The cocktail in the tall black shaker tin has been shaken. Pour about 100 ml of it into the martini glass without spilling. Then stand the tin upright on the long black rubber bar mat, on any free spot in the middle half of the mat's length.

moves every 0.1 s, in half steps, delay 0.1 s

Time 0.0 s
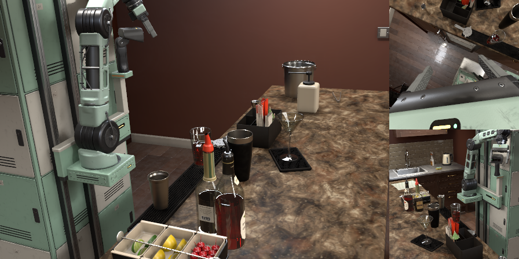C520 R453564711542590511522501402110e413541626

hold
R506502498
R516504491499502498500
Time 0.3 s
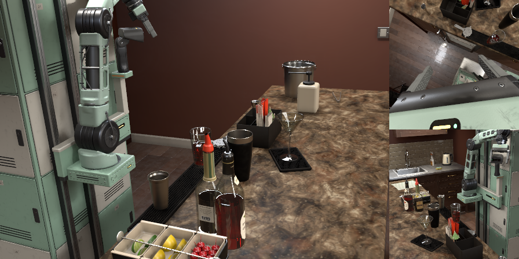C520 R453564711542590511522501402110e413541626

R537508480499506498500
R557512470498510496500
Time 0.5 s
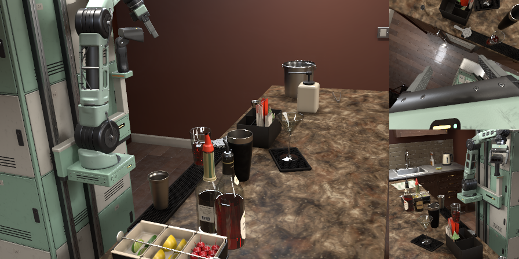C520 R457565709543590510520501402110e413540625

R577516457500514494500
R591520449499516492500
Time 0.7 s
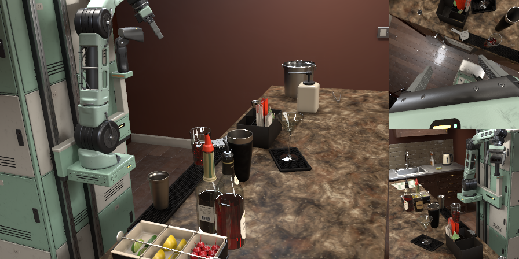C520 R464567705545589507516500401110e413540623

R601524445499516492500
R603524444498518494500
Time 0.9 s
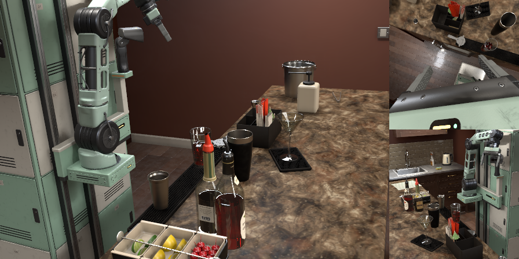C520 R475569699548588504510499401110e414540622

R595526443497518493500
R588532442499518492500
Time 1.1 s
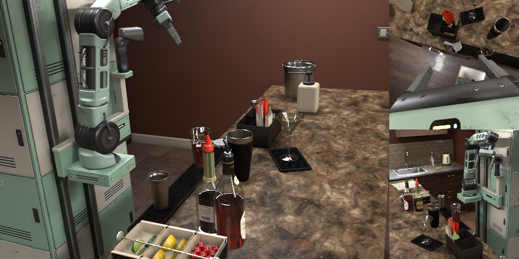C520 R483571695549587501505499400110e414540621

R573544437499518492500
R560556432499518492500
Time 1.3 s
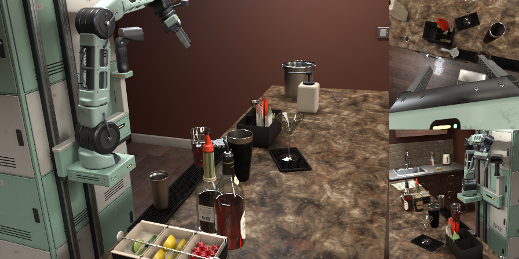C520 R492575689551586498499498400110e415540621

R546568429498518490500
R537576426498520490500
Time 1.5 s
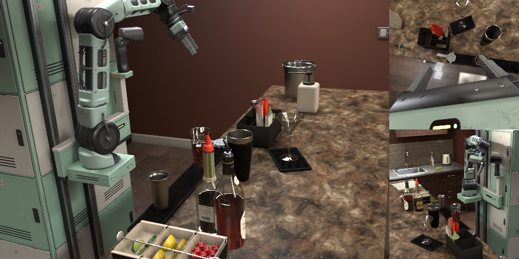C520 R499583680554584493490498400110e414539617

R530580425497520493500
R531582422497520493500
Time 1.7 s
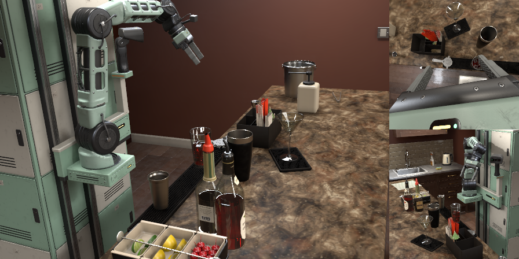C520 R501590674556582489485497401110e413539616

R531580422499518492500
R530580425499518492500
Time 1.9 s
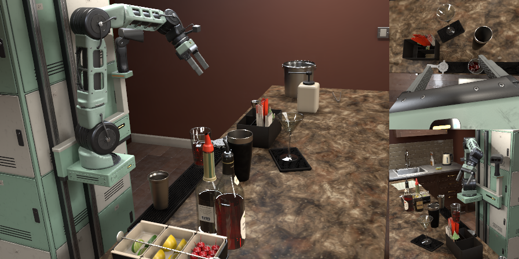C520 R506600664557580484476497403110e412539614

R530580425497520493500
R530582425496520491500
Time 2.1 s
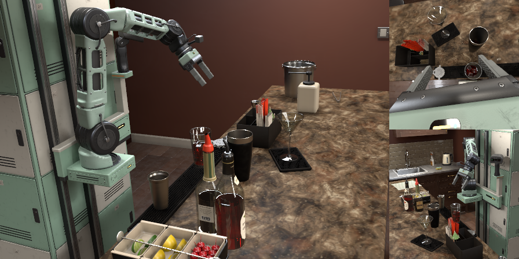C520 R509609656558579479470497405110e413539614

R529582423498520490500
R529580423499520492500
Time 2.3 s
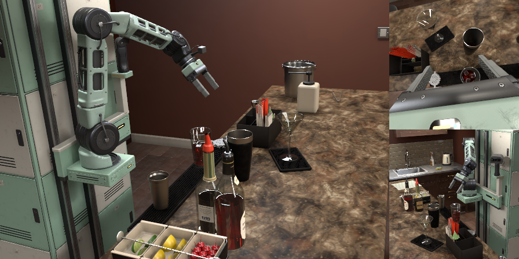C520 R511615650559577476465497407110e414539614

R529580423499520492500
R530580425497520493500
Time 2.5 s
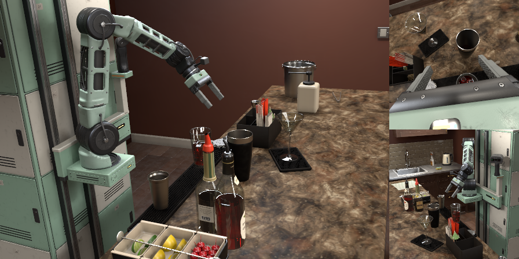C520 R515626640559575470456499410110e419540616

R527576430497518493500
R523568436497516493500e543512530
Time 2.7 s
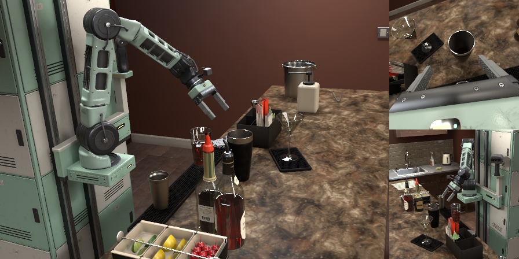C520 R519634632559573465450499413110e424541619

R517550452500512494500
R511532469500508496500
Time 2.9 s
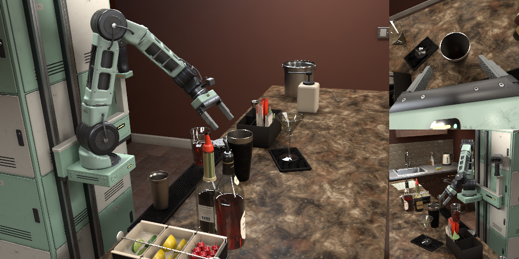C520 R521640627559571462446500416110e427542622

R506518482
hold
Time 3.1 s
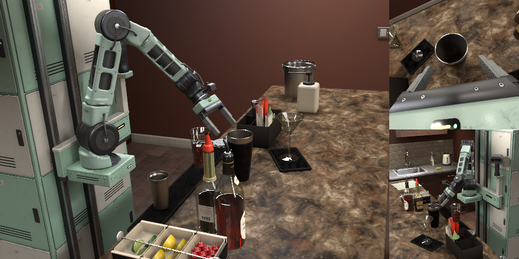C520 R521642625559571461445500417110e428542622

hold
hold
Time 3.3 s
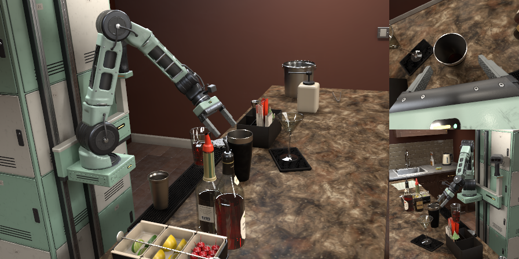C520 R521642624559571461445500417110e429543623

hold
hold
R499496503
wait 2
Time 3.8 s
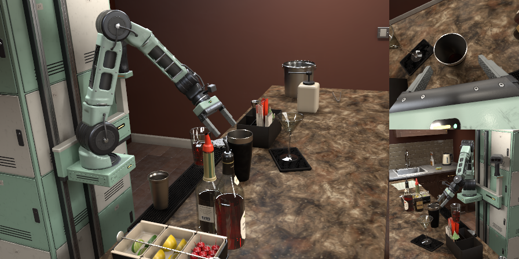C520 R521642624559571461445500417110e429543623

hold
R502504499
R508512494
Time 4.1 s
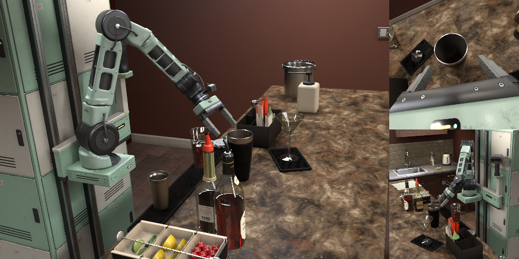C520 R522642625559571461445500417110e429543623

R517522489
R526532485
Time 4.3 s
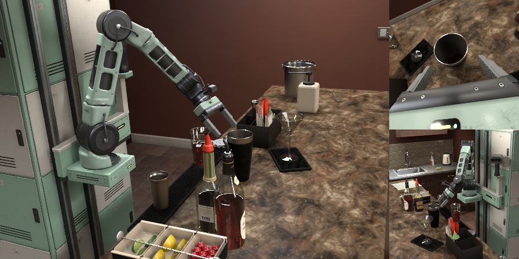C520 R522643624559571461445500417110e430543623

R534542482
R537546480
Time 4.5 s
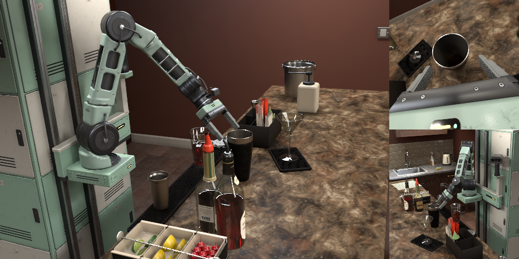C520 R526648622559571461445500417110e436545627

R535544481498500501500
R532536483
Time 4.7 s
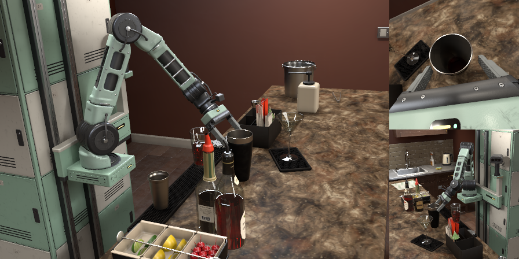C520 R530653620559571461445500417110e442548629

R521526487
R512516493
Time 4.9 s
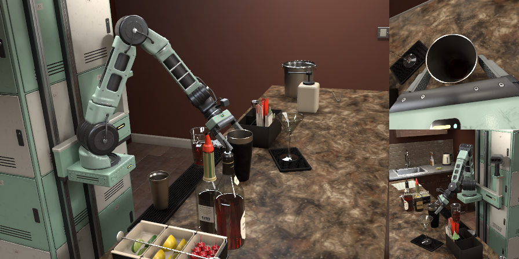C520 R533656618558571460444499417110e444549630

R506506498
hold
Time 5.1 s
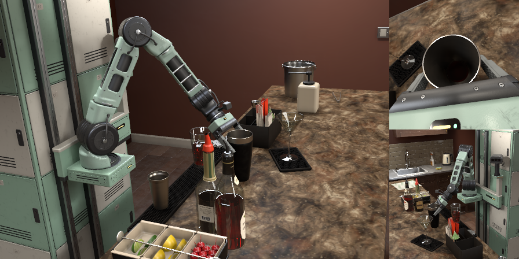C520 R534658617558571461445499417110e447551631

R498498501
R498498501499502498460
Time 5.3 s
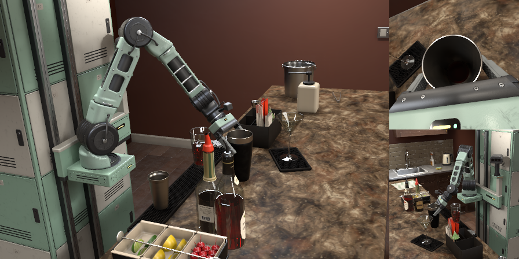C520 R535658617559571461445499417110e447550631

R498498501500502500460
R498498501500500500460
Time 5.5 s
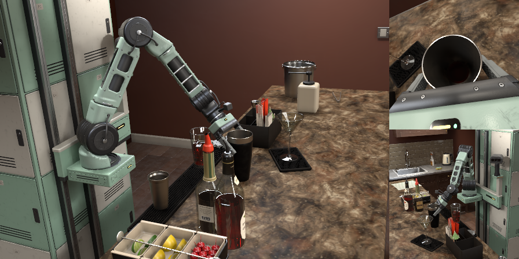C520 R535658617559570460444499417110e447551631

hold
R498500501500500500460
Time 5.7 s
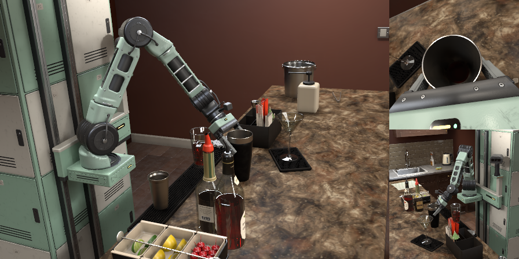C520 R535658617559571460444499417089e447551631

R498500501500500500490
R498500501500500500490
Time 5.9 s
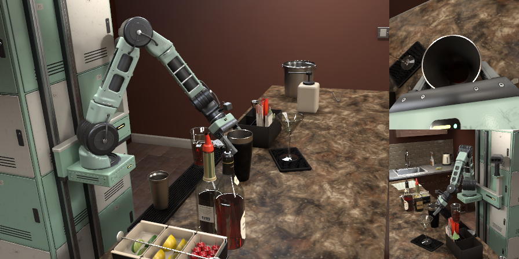C520 R535658617558571460444500417089e447550631

R498500501500500500490
hold
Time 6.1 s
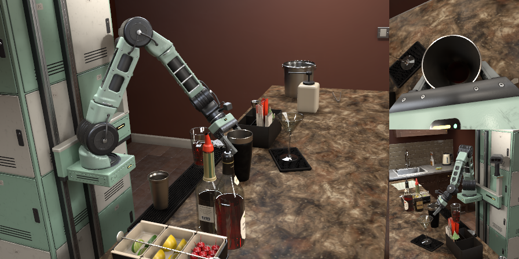C520 R534658617559571460444500417089e447550631

hold
hold
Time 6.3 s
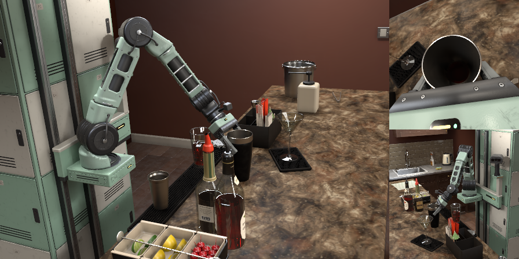C520 R535658617559571460444500417089e447550631

hold
hold
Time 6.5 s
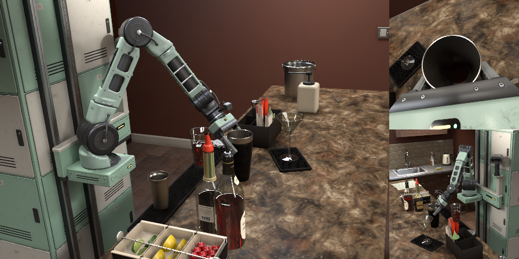C520 R535658617559571460444500417089e447550631

R501490502
R505480502
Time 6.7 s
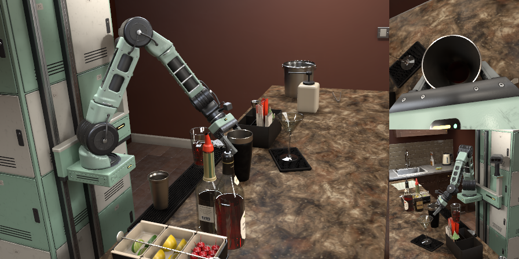C520 R534658617559571460444500417089e446550631

R512462504
R517448504497498499500
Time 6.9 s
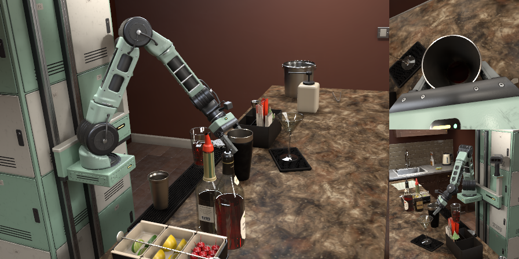C520 R535656617558571460444499417089e445550630

R526436506494496500500
R537432506490492502500
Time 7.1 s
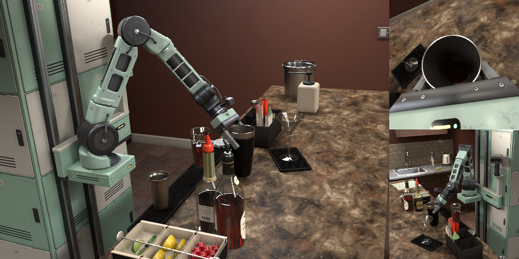C520 R537650618558571460445498417089e444548628

R549442508484488504500
R558452509478484505500
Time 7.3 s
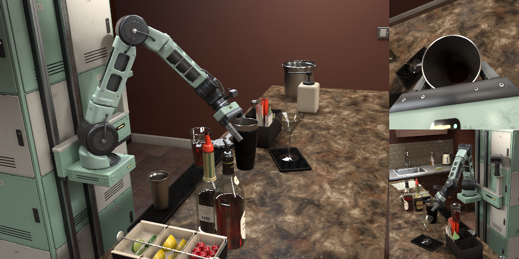C520 R541645618558570459446495416089e443548627

R562462509474480506500
R567466509473478509500
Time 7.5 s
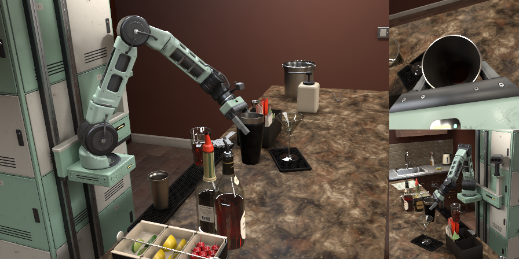C520 R548640619559568457453485413089e447550628

R567466509472478510500
R567468509469478509500
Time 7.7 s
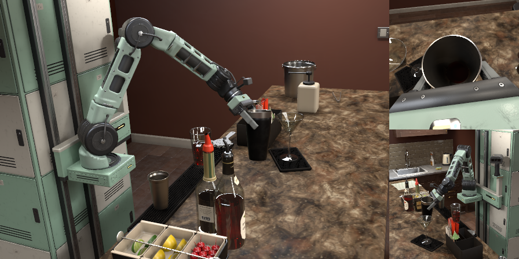C520 R555636620560566455461475411089e451552629

R566468512471476508500
R567468511472478510500
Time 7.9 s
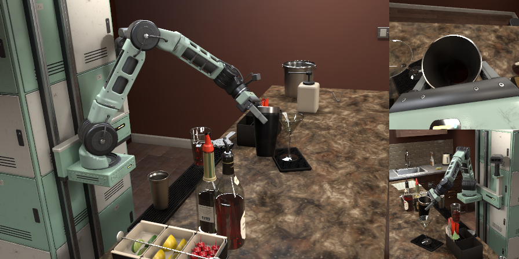C520 R562634621562563453469464412089e455555630

R567466509472478510500
R564470513471478508500
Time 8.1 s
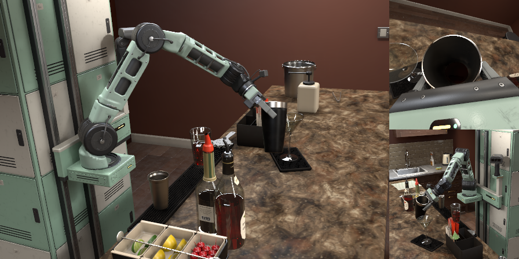C520 R570631622563560451477455414089e460558630

R559470512469478509500
R551476518469482509500
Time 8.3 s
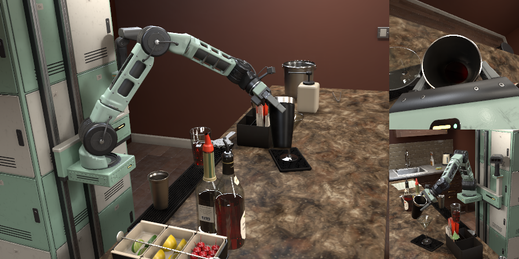C520 R575628623565558451483447417089e462559631

R539480525468486507500
R526488531467490505500
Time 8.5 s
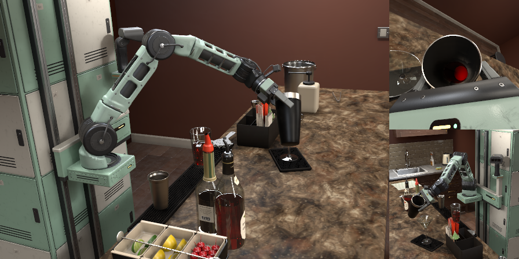C520 R582626625566554448492436424089e467564633

R515492531468494502500
R505496528472498501500
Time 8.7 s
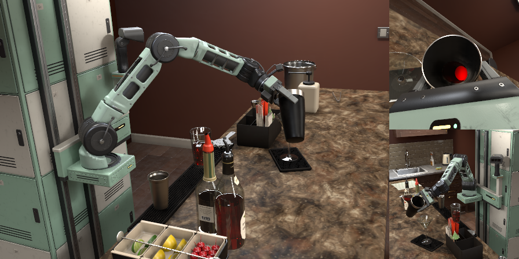C520 R584625628567549444496427431089e469568637

R498496522478500500500
R497496514487500501500
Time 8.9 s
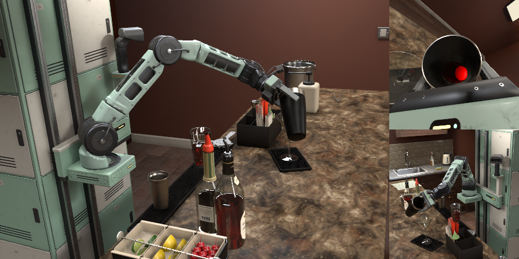C520 R585625631567544440496421438089e470570640

R498496505494500500500
R497498503496500500500
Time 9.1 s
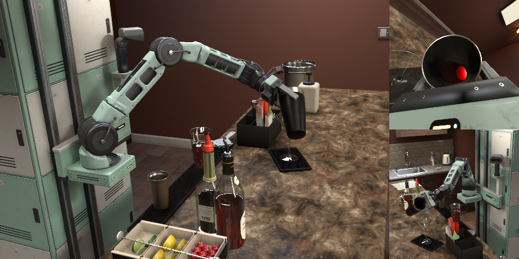C520 R585625631567542439496420441089e470570640

hold
hold
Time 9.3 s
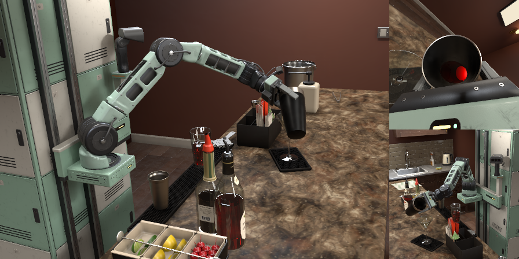C520 R585625632567542439497419441089e470571641

hold
hold
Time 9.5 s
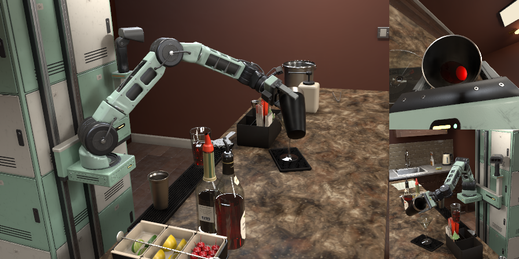C520 R585625632567541439497419442089e470571641

hold
R497494499
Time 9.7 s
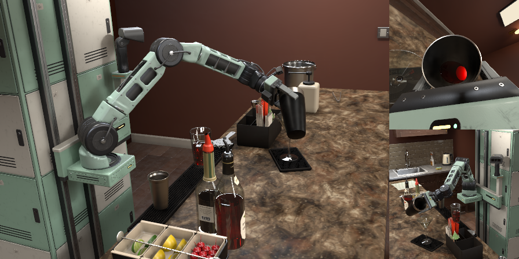C520 R585625632567542439497419441089e470571641

hold
hold
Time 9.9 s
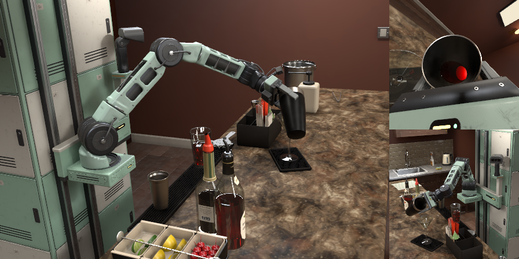C520 R585625632567542439497419441089e470571641

R496496502
hold
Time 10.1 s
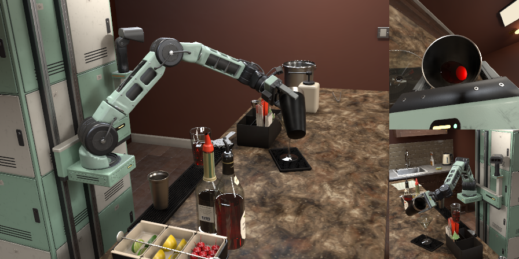C520 R585625631567542439497419441089e470571641

hold
R497496499493500499500
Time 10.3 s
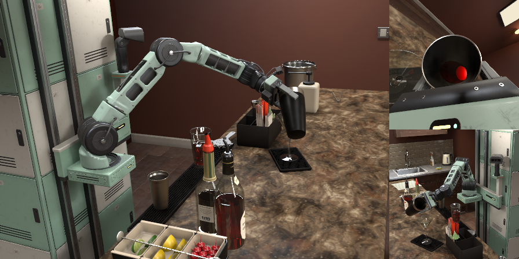C520 R585625632567542439497419441089e470571641

R498496496487500499500
R498498501481502501500
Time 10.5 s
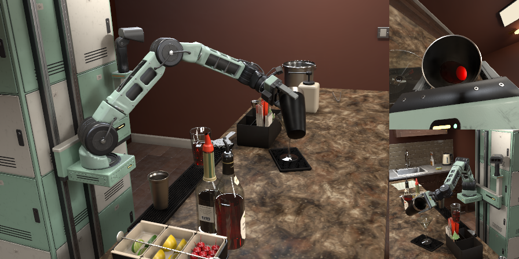C520 R585625631567540438496418443089e470571642

R499496507475502502500
R499496513472500501500
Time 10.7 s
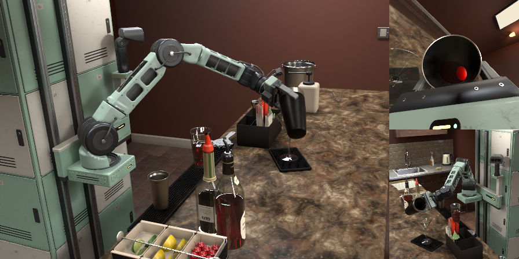C520 R585625631566536435497414449089e471573644

R499498513472500501500
R498494510475500502500
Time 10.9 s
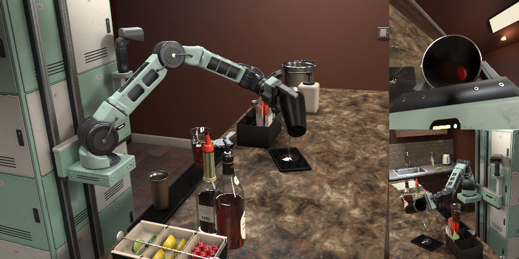C520 R585625633566530431497409458089e472576647

R498494510479500502500
R497492508485500500500
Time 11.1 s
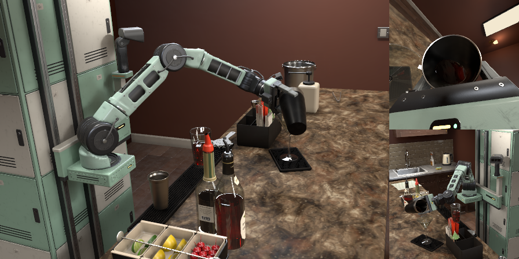C520 R585625633566525429498407464089e473577648

R497492503487500499500
R498490501489500500500
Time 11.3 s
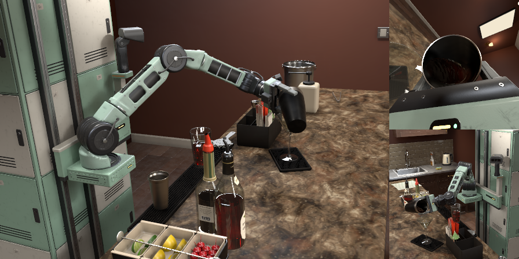C520 R585625634566521428498405470089e473579650

R496492502492500501500
R496492502494500500500
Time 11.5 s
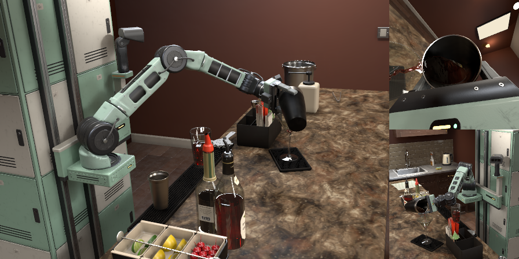C520 R585624634566519427498404473089e473579650

R497494503493500499500
R499494503493500499500
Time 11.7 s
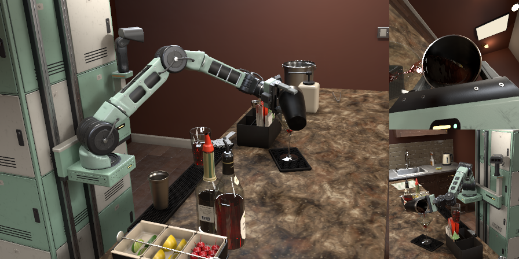C520 R585624635566518427498403474089e473579650

R499494503492500501500
R498492501492500501500
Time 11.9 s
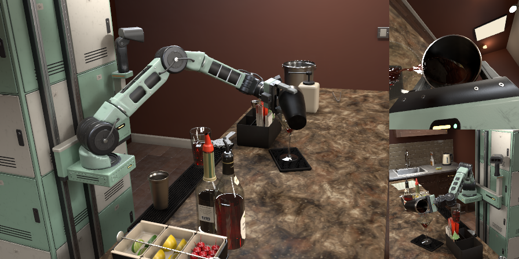C520 R585624635566516427498403477089e473580651

R496492502
R496492502493500499500
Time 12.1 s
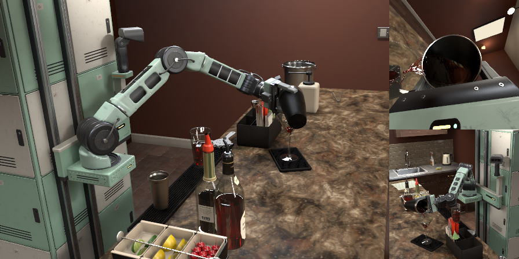C520 R586623635566515426499402479089e473580651

hold
R498496501494500500500
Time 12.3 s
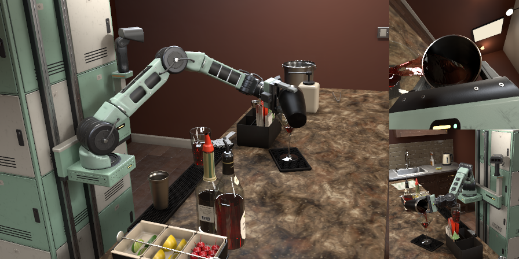C520 R585623635566514426499402481089e473581652

R498494501
hold
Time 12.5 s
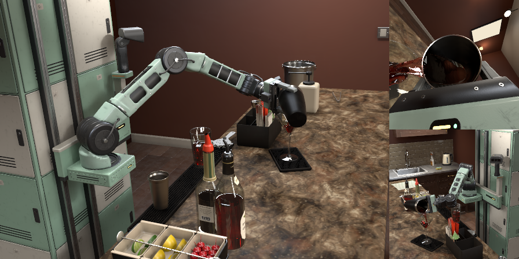C520 R586623635566513426499402482089e473581652

R496494502497500499500
hold
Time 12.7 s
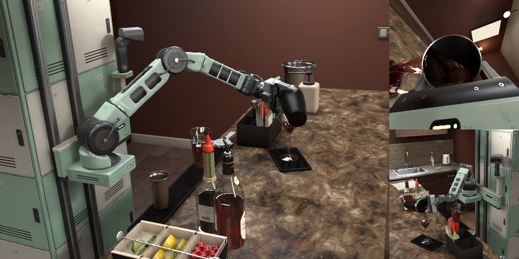C520 R586623635566513426499402482089e473581652

hold
hold
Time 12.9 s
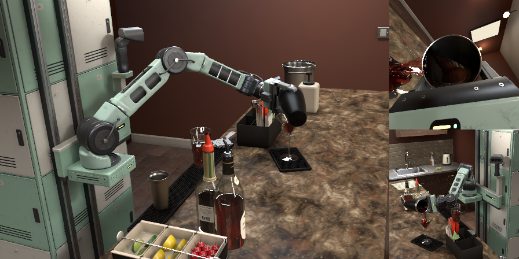C520 R585623635566512426499402483089e473581652

hold
hold
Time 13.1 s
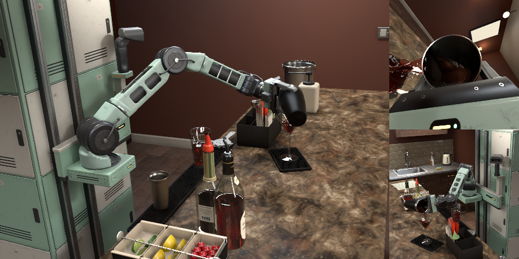C520 R585623635566512426499402483089e473581652

hold
hold
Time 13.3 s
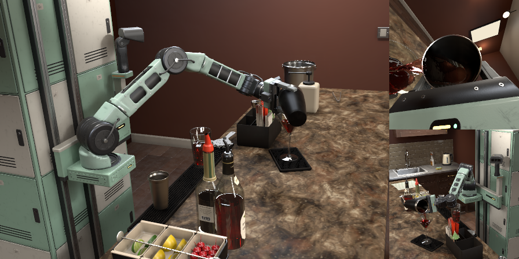C520 R585623635566512426499402483089e473581652

hold
hold
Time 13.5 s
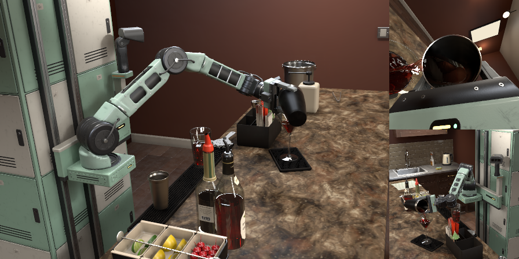C520 R585623635566512426499402483089e473581652

hold
hold
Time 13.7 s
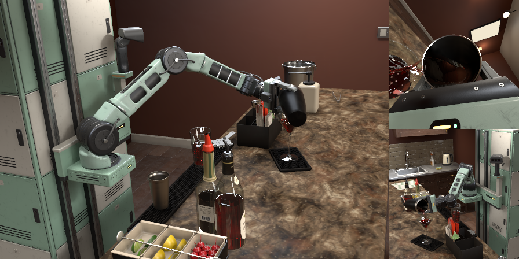C520 R585623635566512426499402483089e473581652

hold
hold
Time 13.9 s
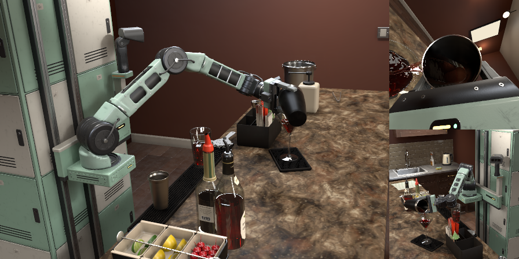C520 R585623635566512426499402483089e473581652

hold
R497498499502500499500
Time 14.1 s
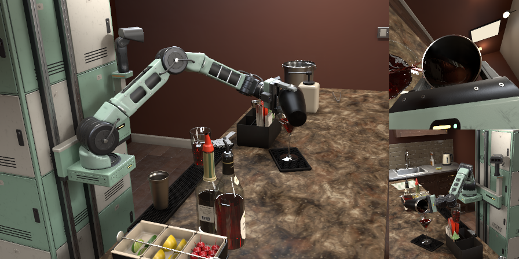C520 R585623635566512426499402483089e473581652

R497500499508500499500
R496502495516500498500
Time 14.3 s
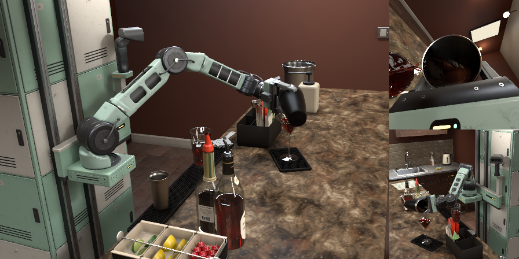C520 R585623635566513426499402481089e473581651

R497506493525500498500
R498508490530500499500
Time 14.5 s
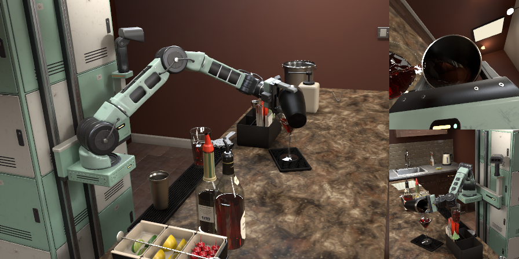C520 R585624635566518427498403474089e473579649

R496506491532500498500
R495502487532500498500
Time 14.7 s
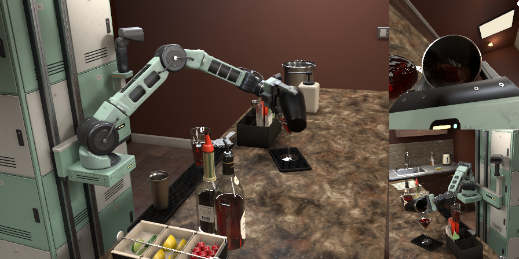C520 R585625634566526430497407463089e472576647

R496498486532500498500
R496496486525500498500
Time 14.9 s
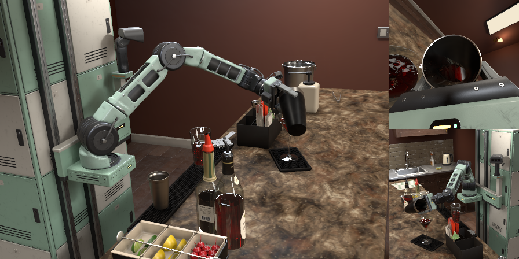C520 R585625633566532433497411454089e472574645

R497496493516500498500
R496496495
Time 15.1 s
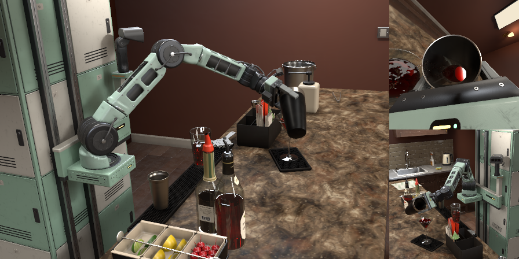C520 R585625631567540437496417444089e471571641

R497496499502500499500
hold
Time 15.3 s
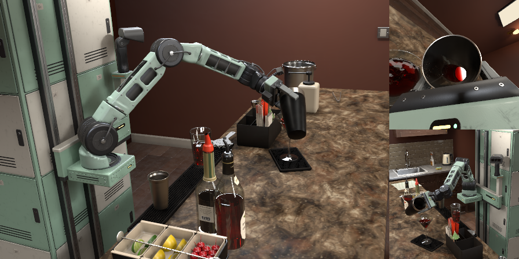C520 R585625630567541438496418442089e470571641

hold
hold
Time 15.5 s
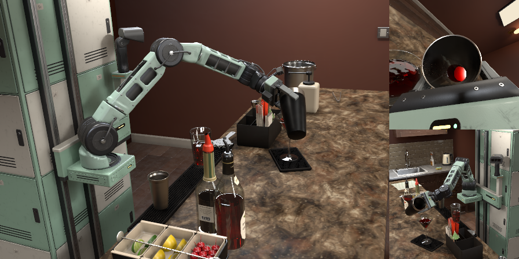C520 R585625630567541438496419442089e470571641

hold
hold
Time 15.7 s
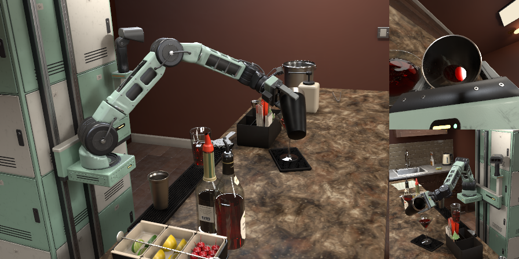C520 R585625630567541438496419442089e470571641

hold
hold
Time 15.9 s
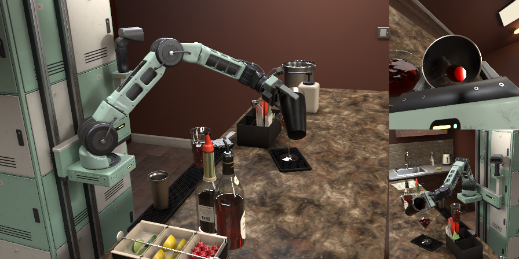C520 R585625630567541438496419442089e470571641

hold
hold
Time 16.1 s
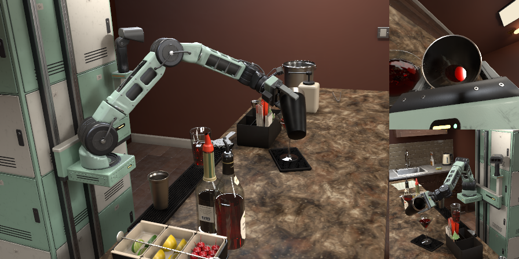C520 R585625630567541438496419442089e470571641

hold
hold
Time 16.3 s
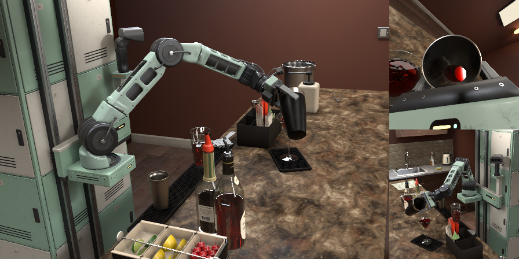C520 R585625630567541438496419442089e470571641

hold
hold
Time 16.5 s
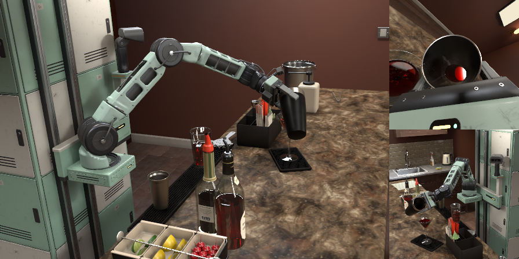C520 R585625630567541438496419442089e470571641

hold
R497496497502500499500
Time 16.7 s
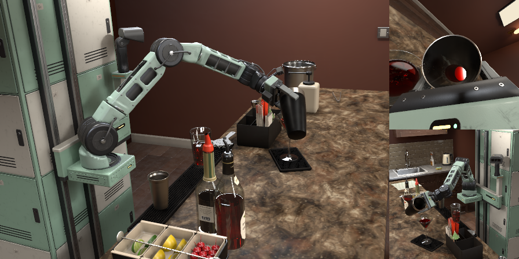C520 R585625630567541438496419442089e470571641

R496498491508500499500
R495500483516500498500
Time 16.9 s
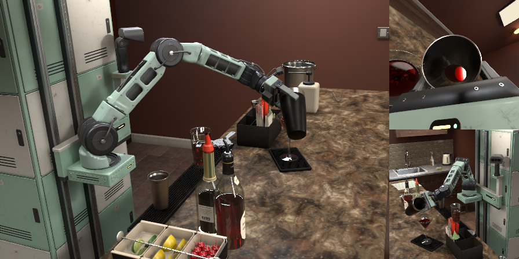C520 R585625630567541438496419441089e470571640

R496502474523500499500
R495502467530500499500
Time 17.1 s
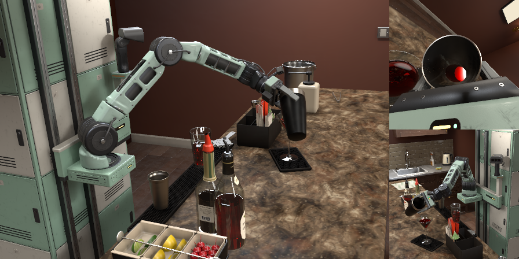C520 R585626628567546442495424435089e469568637

R494502464533502497500
R487502464534504494500
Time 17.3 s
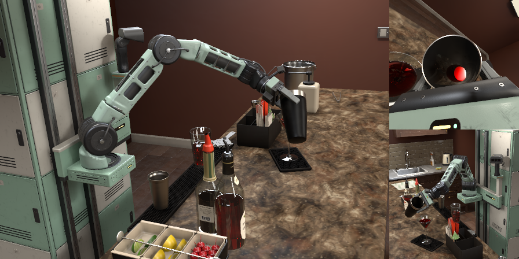C520 R585627624567552447495432427089e468565632

R478502468531508496500
R464504471524514494500
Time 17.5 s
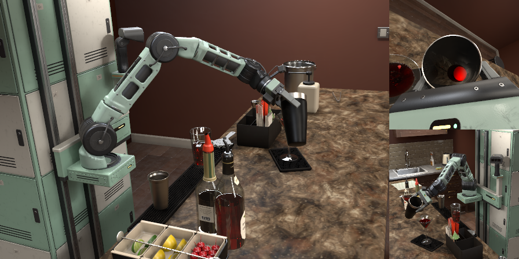C520 R584627621568557453492442419089e466562628

R453504474518522490500
R441506477512530488500
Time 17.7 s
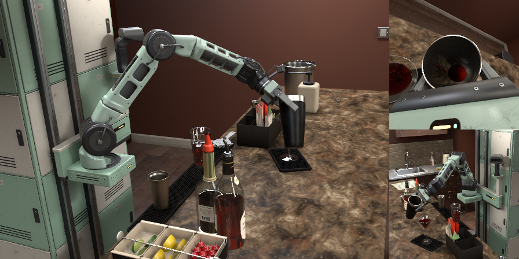C520 R580628618566560454486450415089e463560627

R432506478509534490500
R428506478507536491500
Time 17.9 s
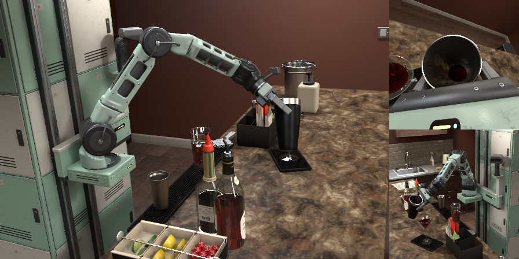C520 R574629615563559450475454415089e460558628

R429506480507536491500
R429506480509538490500
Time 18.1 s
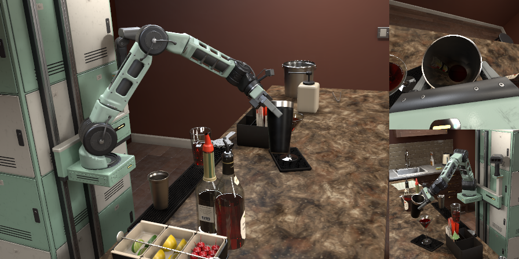C520 R567630613558559444463458417089e457556630

R429508480509538490500
R428506478507536491500
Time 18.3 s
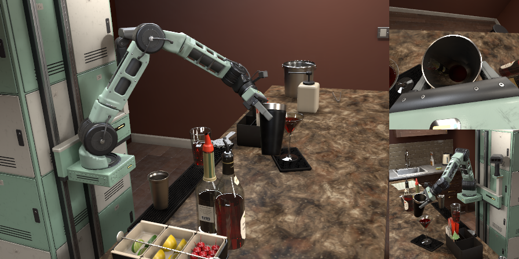C520 R559631610553559439450463422089e455555630

R427508481507536491500
R427508481508538488500
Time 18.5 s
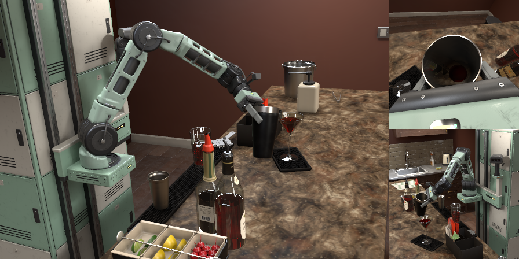C520 R552632608547559434440467428089e453553630

R428508482508538488500
R428508482509538490500
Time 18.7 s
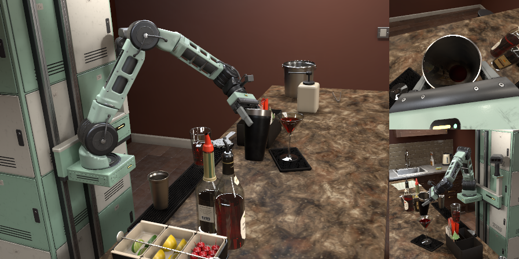C520 R545633606540559430429472435089e451552631

R427508481507536491500
R427508481507536491500
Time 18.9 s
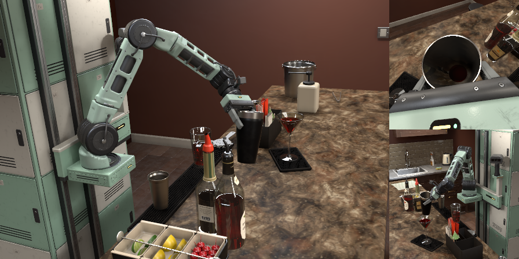C520 R540634605535560428422476442089e450552630

R426508483509536490500
R428508482509538490500
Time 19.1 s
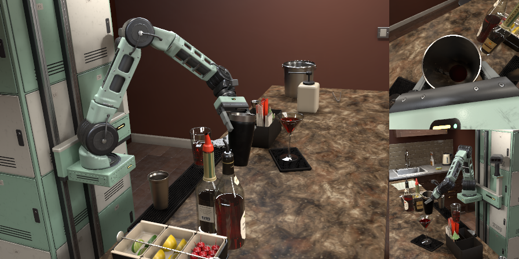C520 R530636602526562425413481455089e446550629

R428508484509538490500
R428508484507536491500
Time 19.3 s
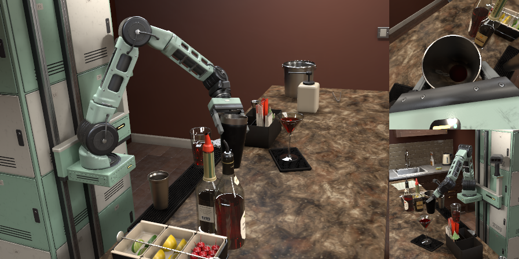C520 R523637600518563425407486466089e445549629

R427508485509536490500
R427510485509536490500
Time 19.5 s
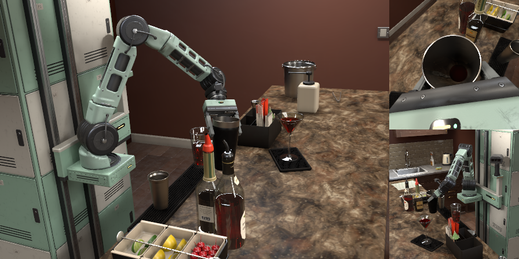C520 R518637599512565425404490475089e443548628

R427510485509534490500
R426512488506530493500
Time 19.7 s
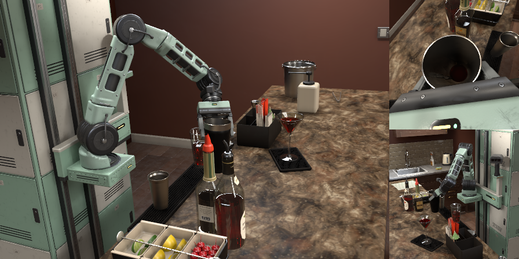C520 R510639597505567426401494487089e441547626

R422514489506524493500
R418518495503516497500
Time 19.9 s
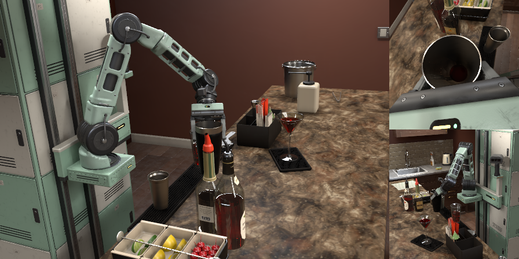C520 R501641595498569428400498500089e437545624

R414522497502510499500
R418526500
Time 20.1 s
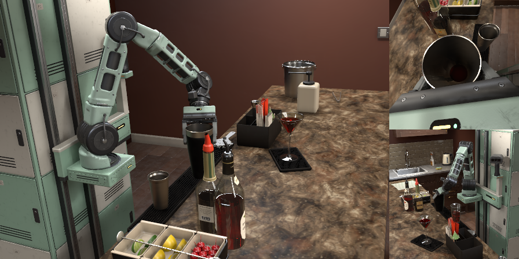C520 R492643594496570429400499505089e433543622

R426528498
R444530500500500500500
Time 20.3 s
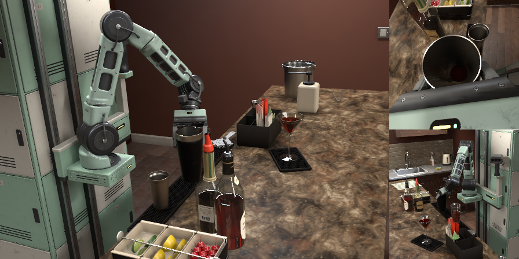C520 R484646594495570429400499506089e430542621

R461530501
R479528502
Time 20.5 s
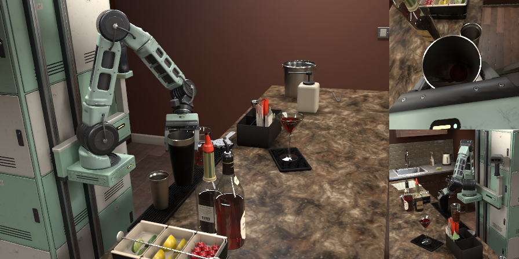C520 R479649594495570429400499506089e430542621

R492524501
R498516501
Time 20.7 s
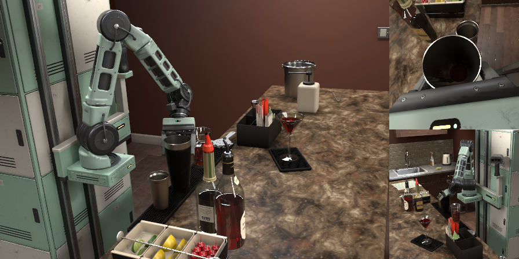C520 R477653594495570429400499506089e431543622

R499510503
hold
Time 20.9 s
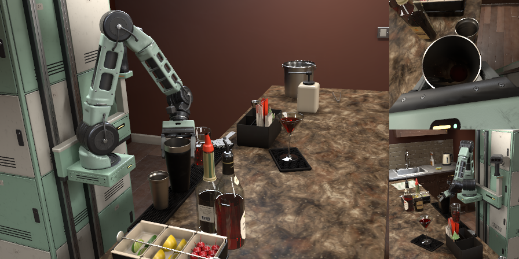C520 R477654594495570429400499507089e432543623

hold
hold
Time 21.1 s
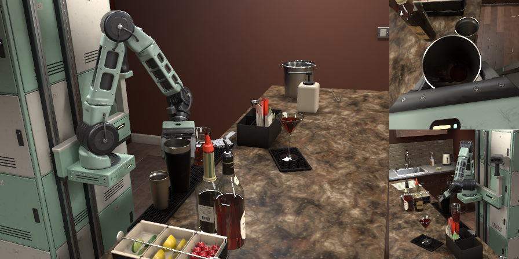C520 R477654594495570429400499507089e432543623

R500502500503500501521
hold
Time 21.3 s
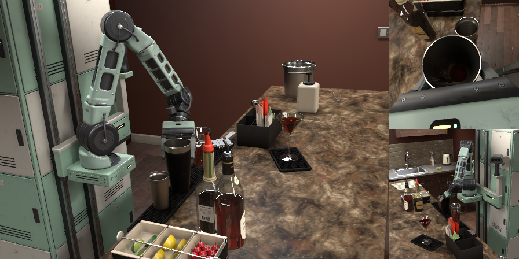C520 R477654594495570429400499507089e432543623

hold
R499502503
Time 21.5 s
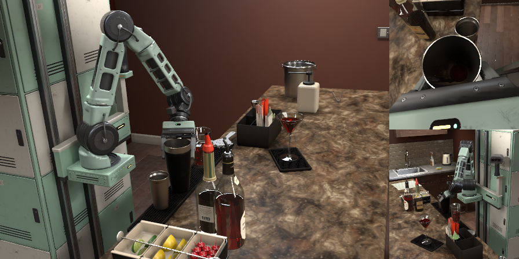C520 R477654593495570429400499507090e432543623

hold
hold
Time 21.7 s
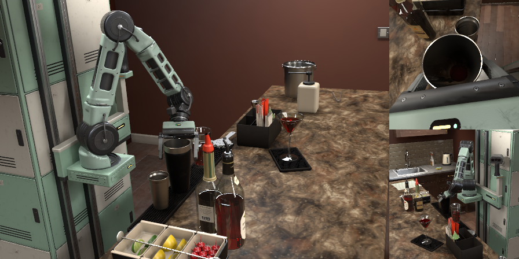C520 R477655594495571429400499507110e433544623

R499496503
R499492509
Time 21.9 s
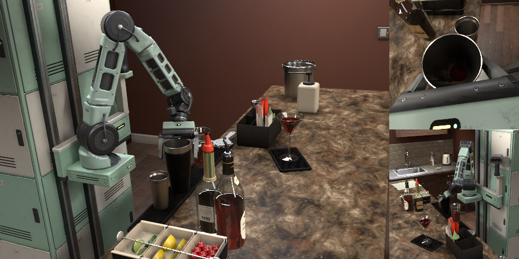C520 R477655594494571429400499507110e432543623

R499482518
R500474526
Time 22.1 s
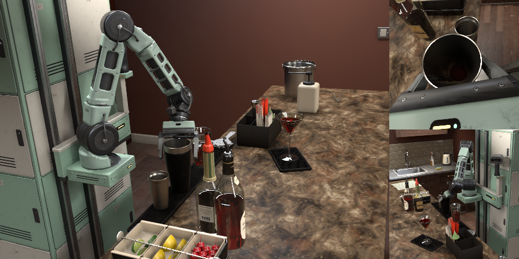C520 R477654595494571429400499507110e431543622

R502464532
R503454538
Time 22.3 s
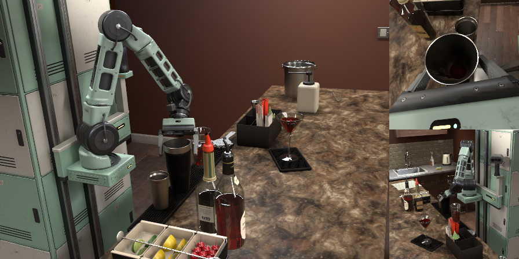C520 R477651597494571430400499507110e429542622

R502444536
R501436530
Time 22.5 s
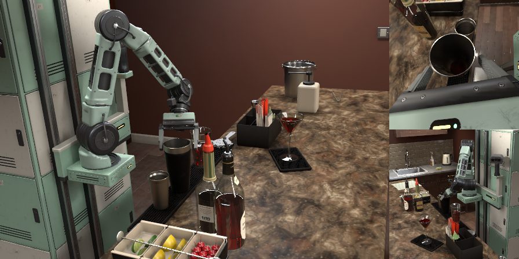C520 R477646601495571430400499507110e426541620

R501432523
R500434515
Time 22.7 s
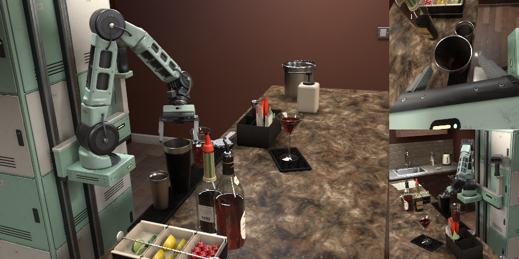C520 R478639604495571430400499506110e422541618

R499446509
R499464507
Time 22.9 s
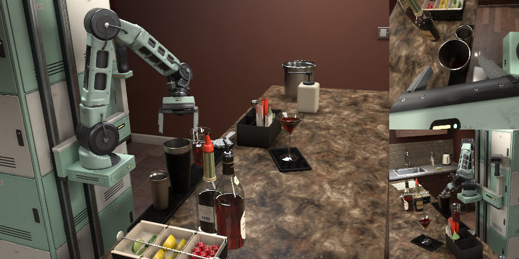C520 R478634605495571430400499506110e420540617

R500480504
hold
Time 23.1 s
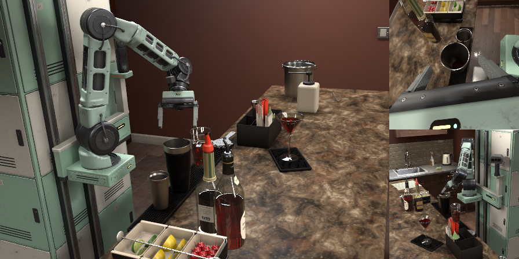C520 R478629606495571430400499507110e418540615

hold
R498498501
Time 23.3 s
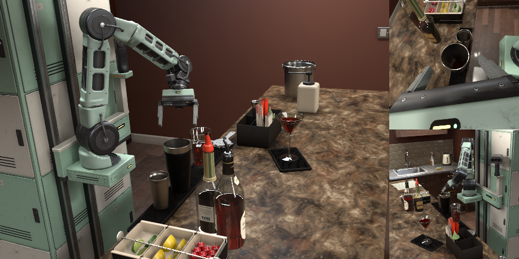C520 R478629606494571430400499507110e418540615

hold
hold
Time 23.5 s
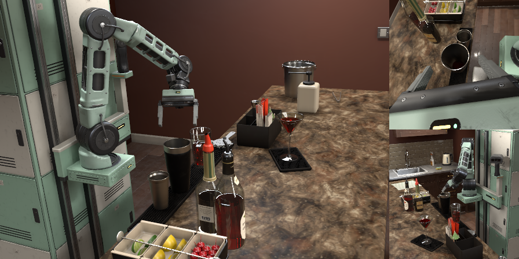C520 R478629606494571430400499507110e418540615

hold
hold
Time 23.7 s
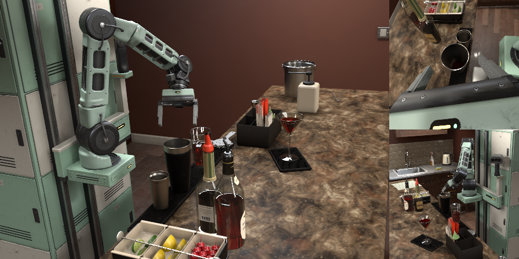C520 R478629606494571429400499507110e418540615

hold
hold
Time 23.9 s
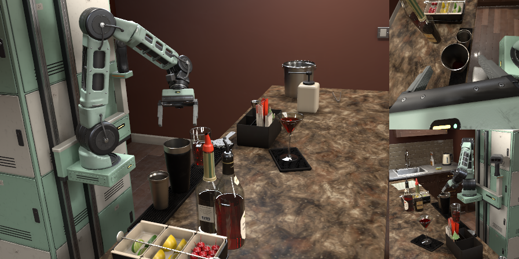C520 R478629606494571429400499507110e418540615

hold
hold
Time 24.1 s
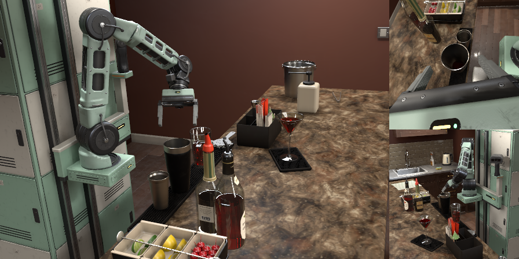C520 R478629606494571429400499507110e418540615

hold
hold
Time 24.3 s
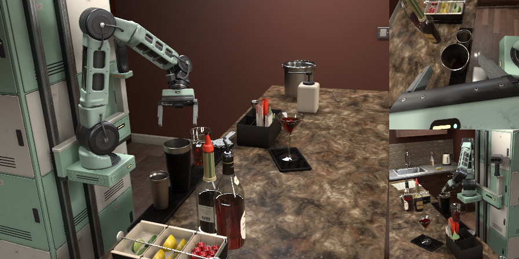C520 R478629606494571429400499507110e418540615

hold
hold
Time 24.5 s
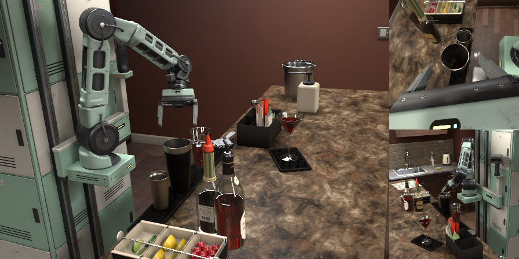C520 R478629606494571429400499507110e418540615

hold
hold
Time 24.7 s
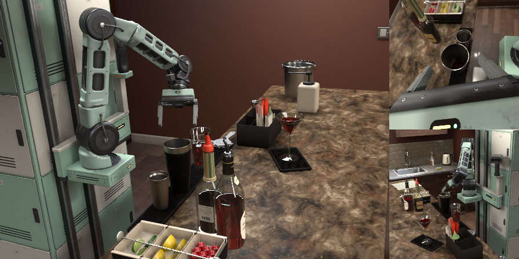C520 R478629606494571429400499507110e418540615

done
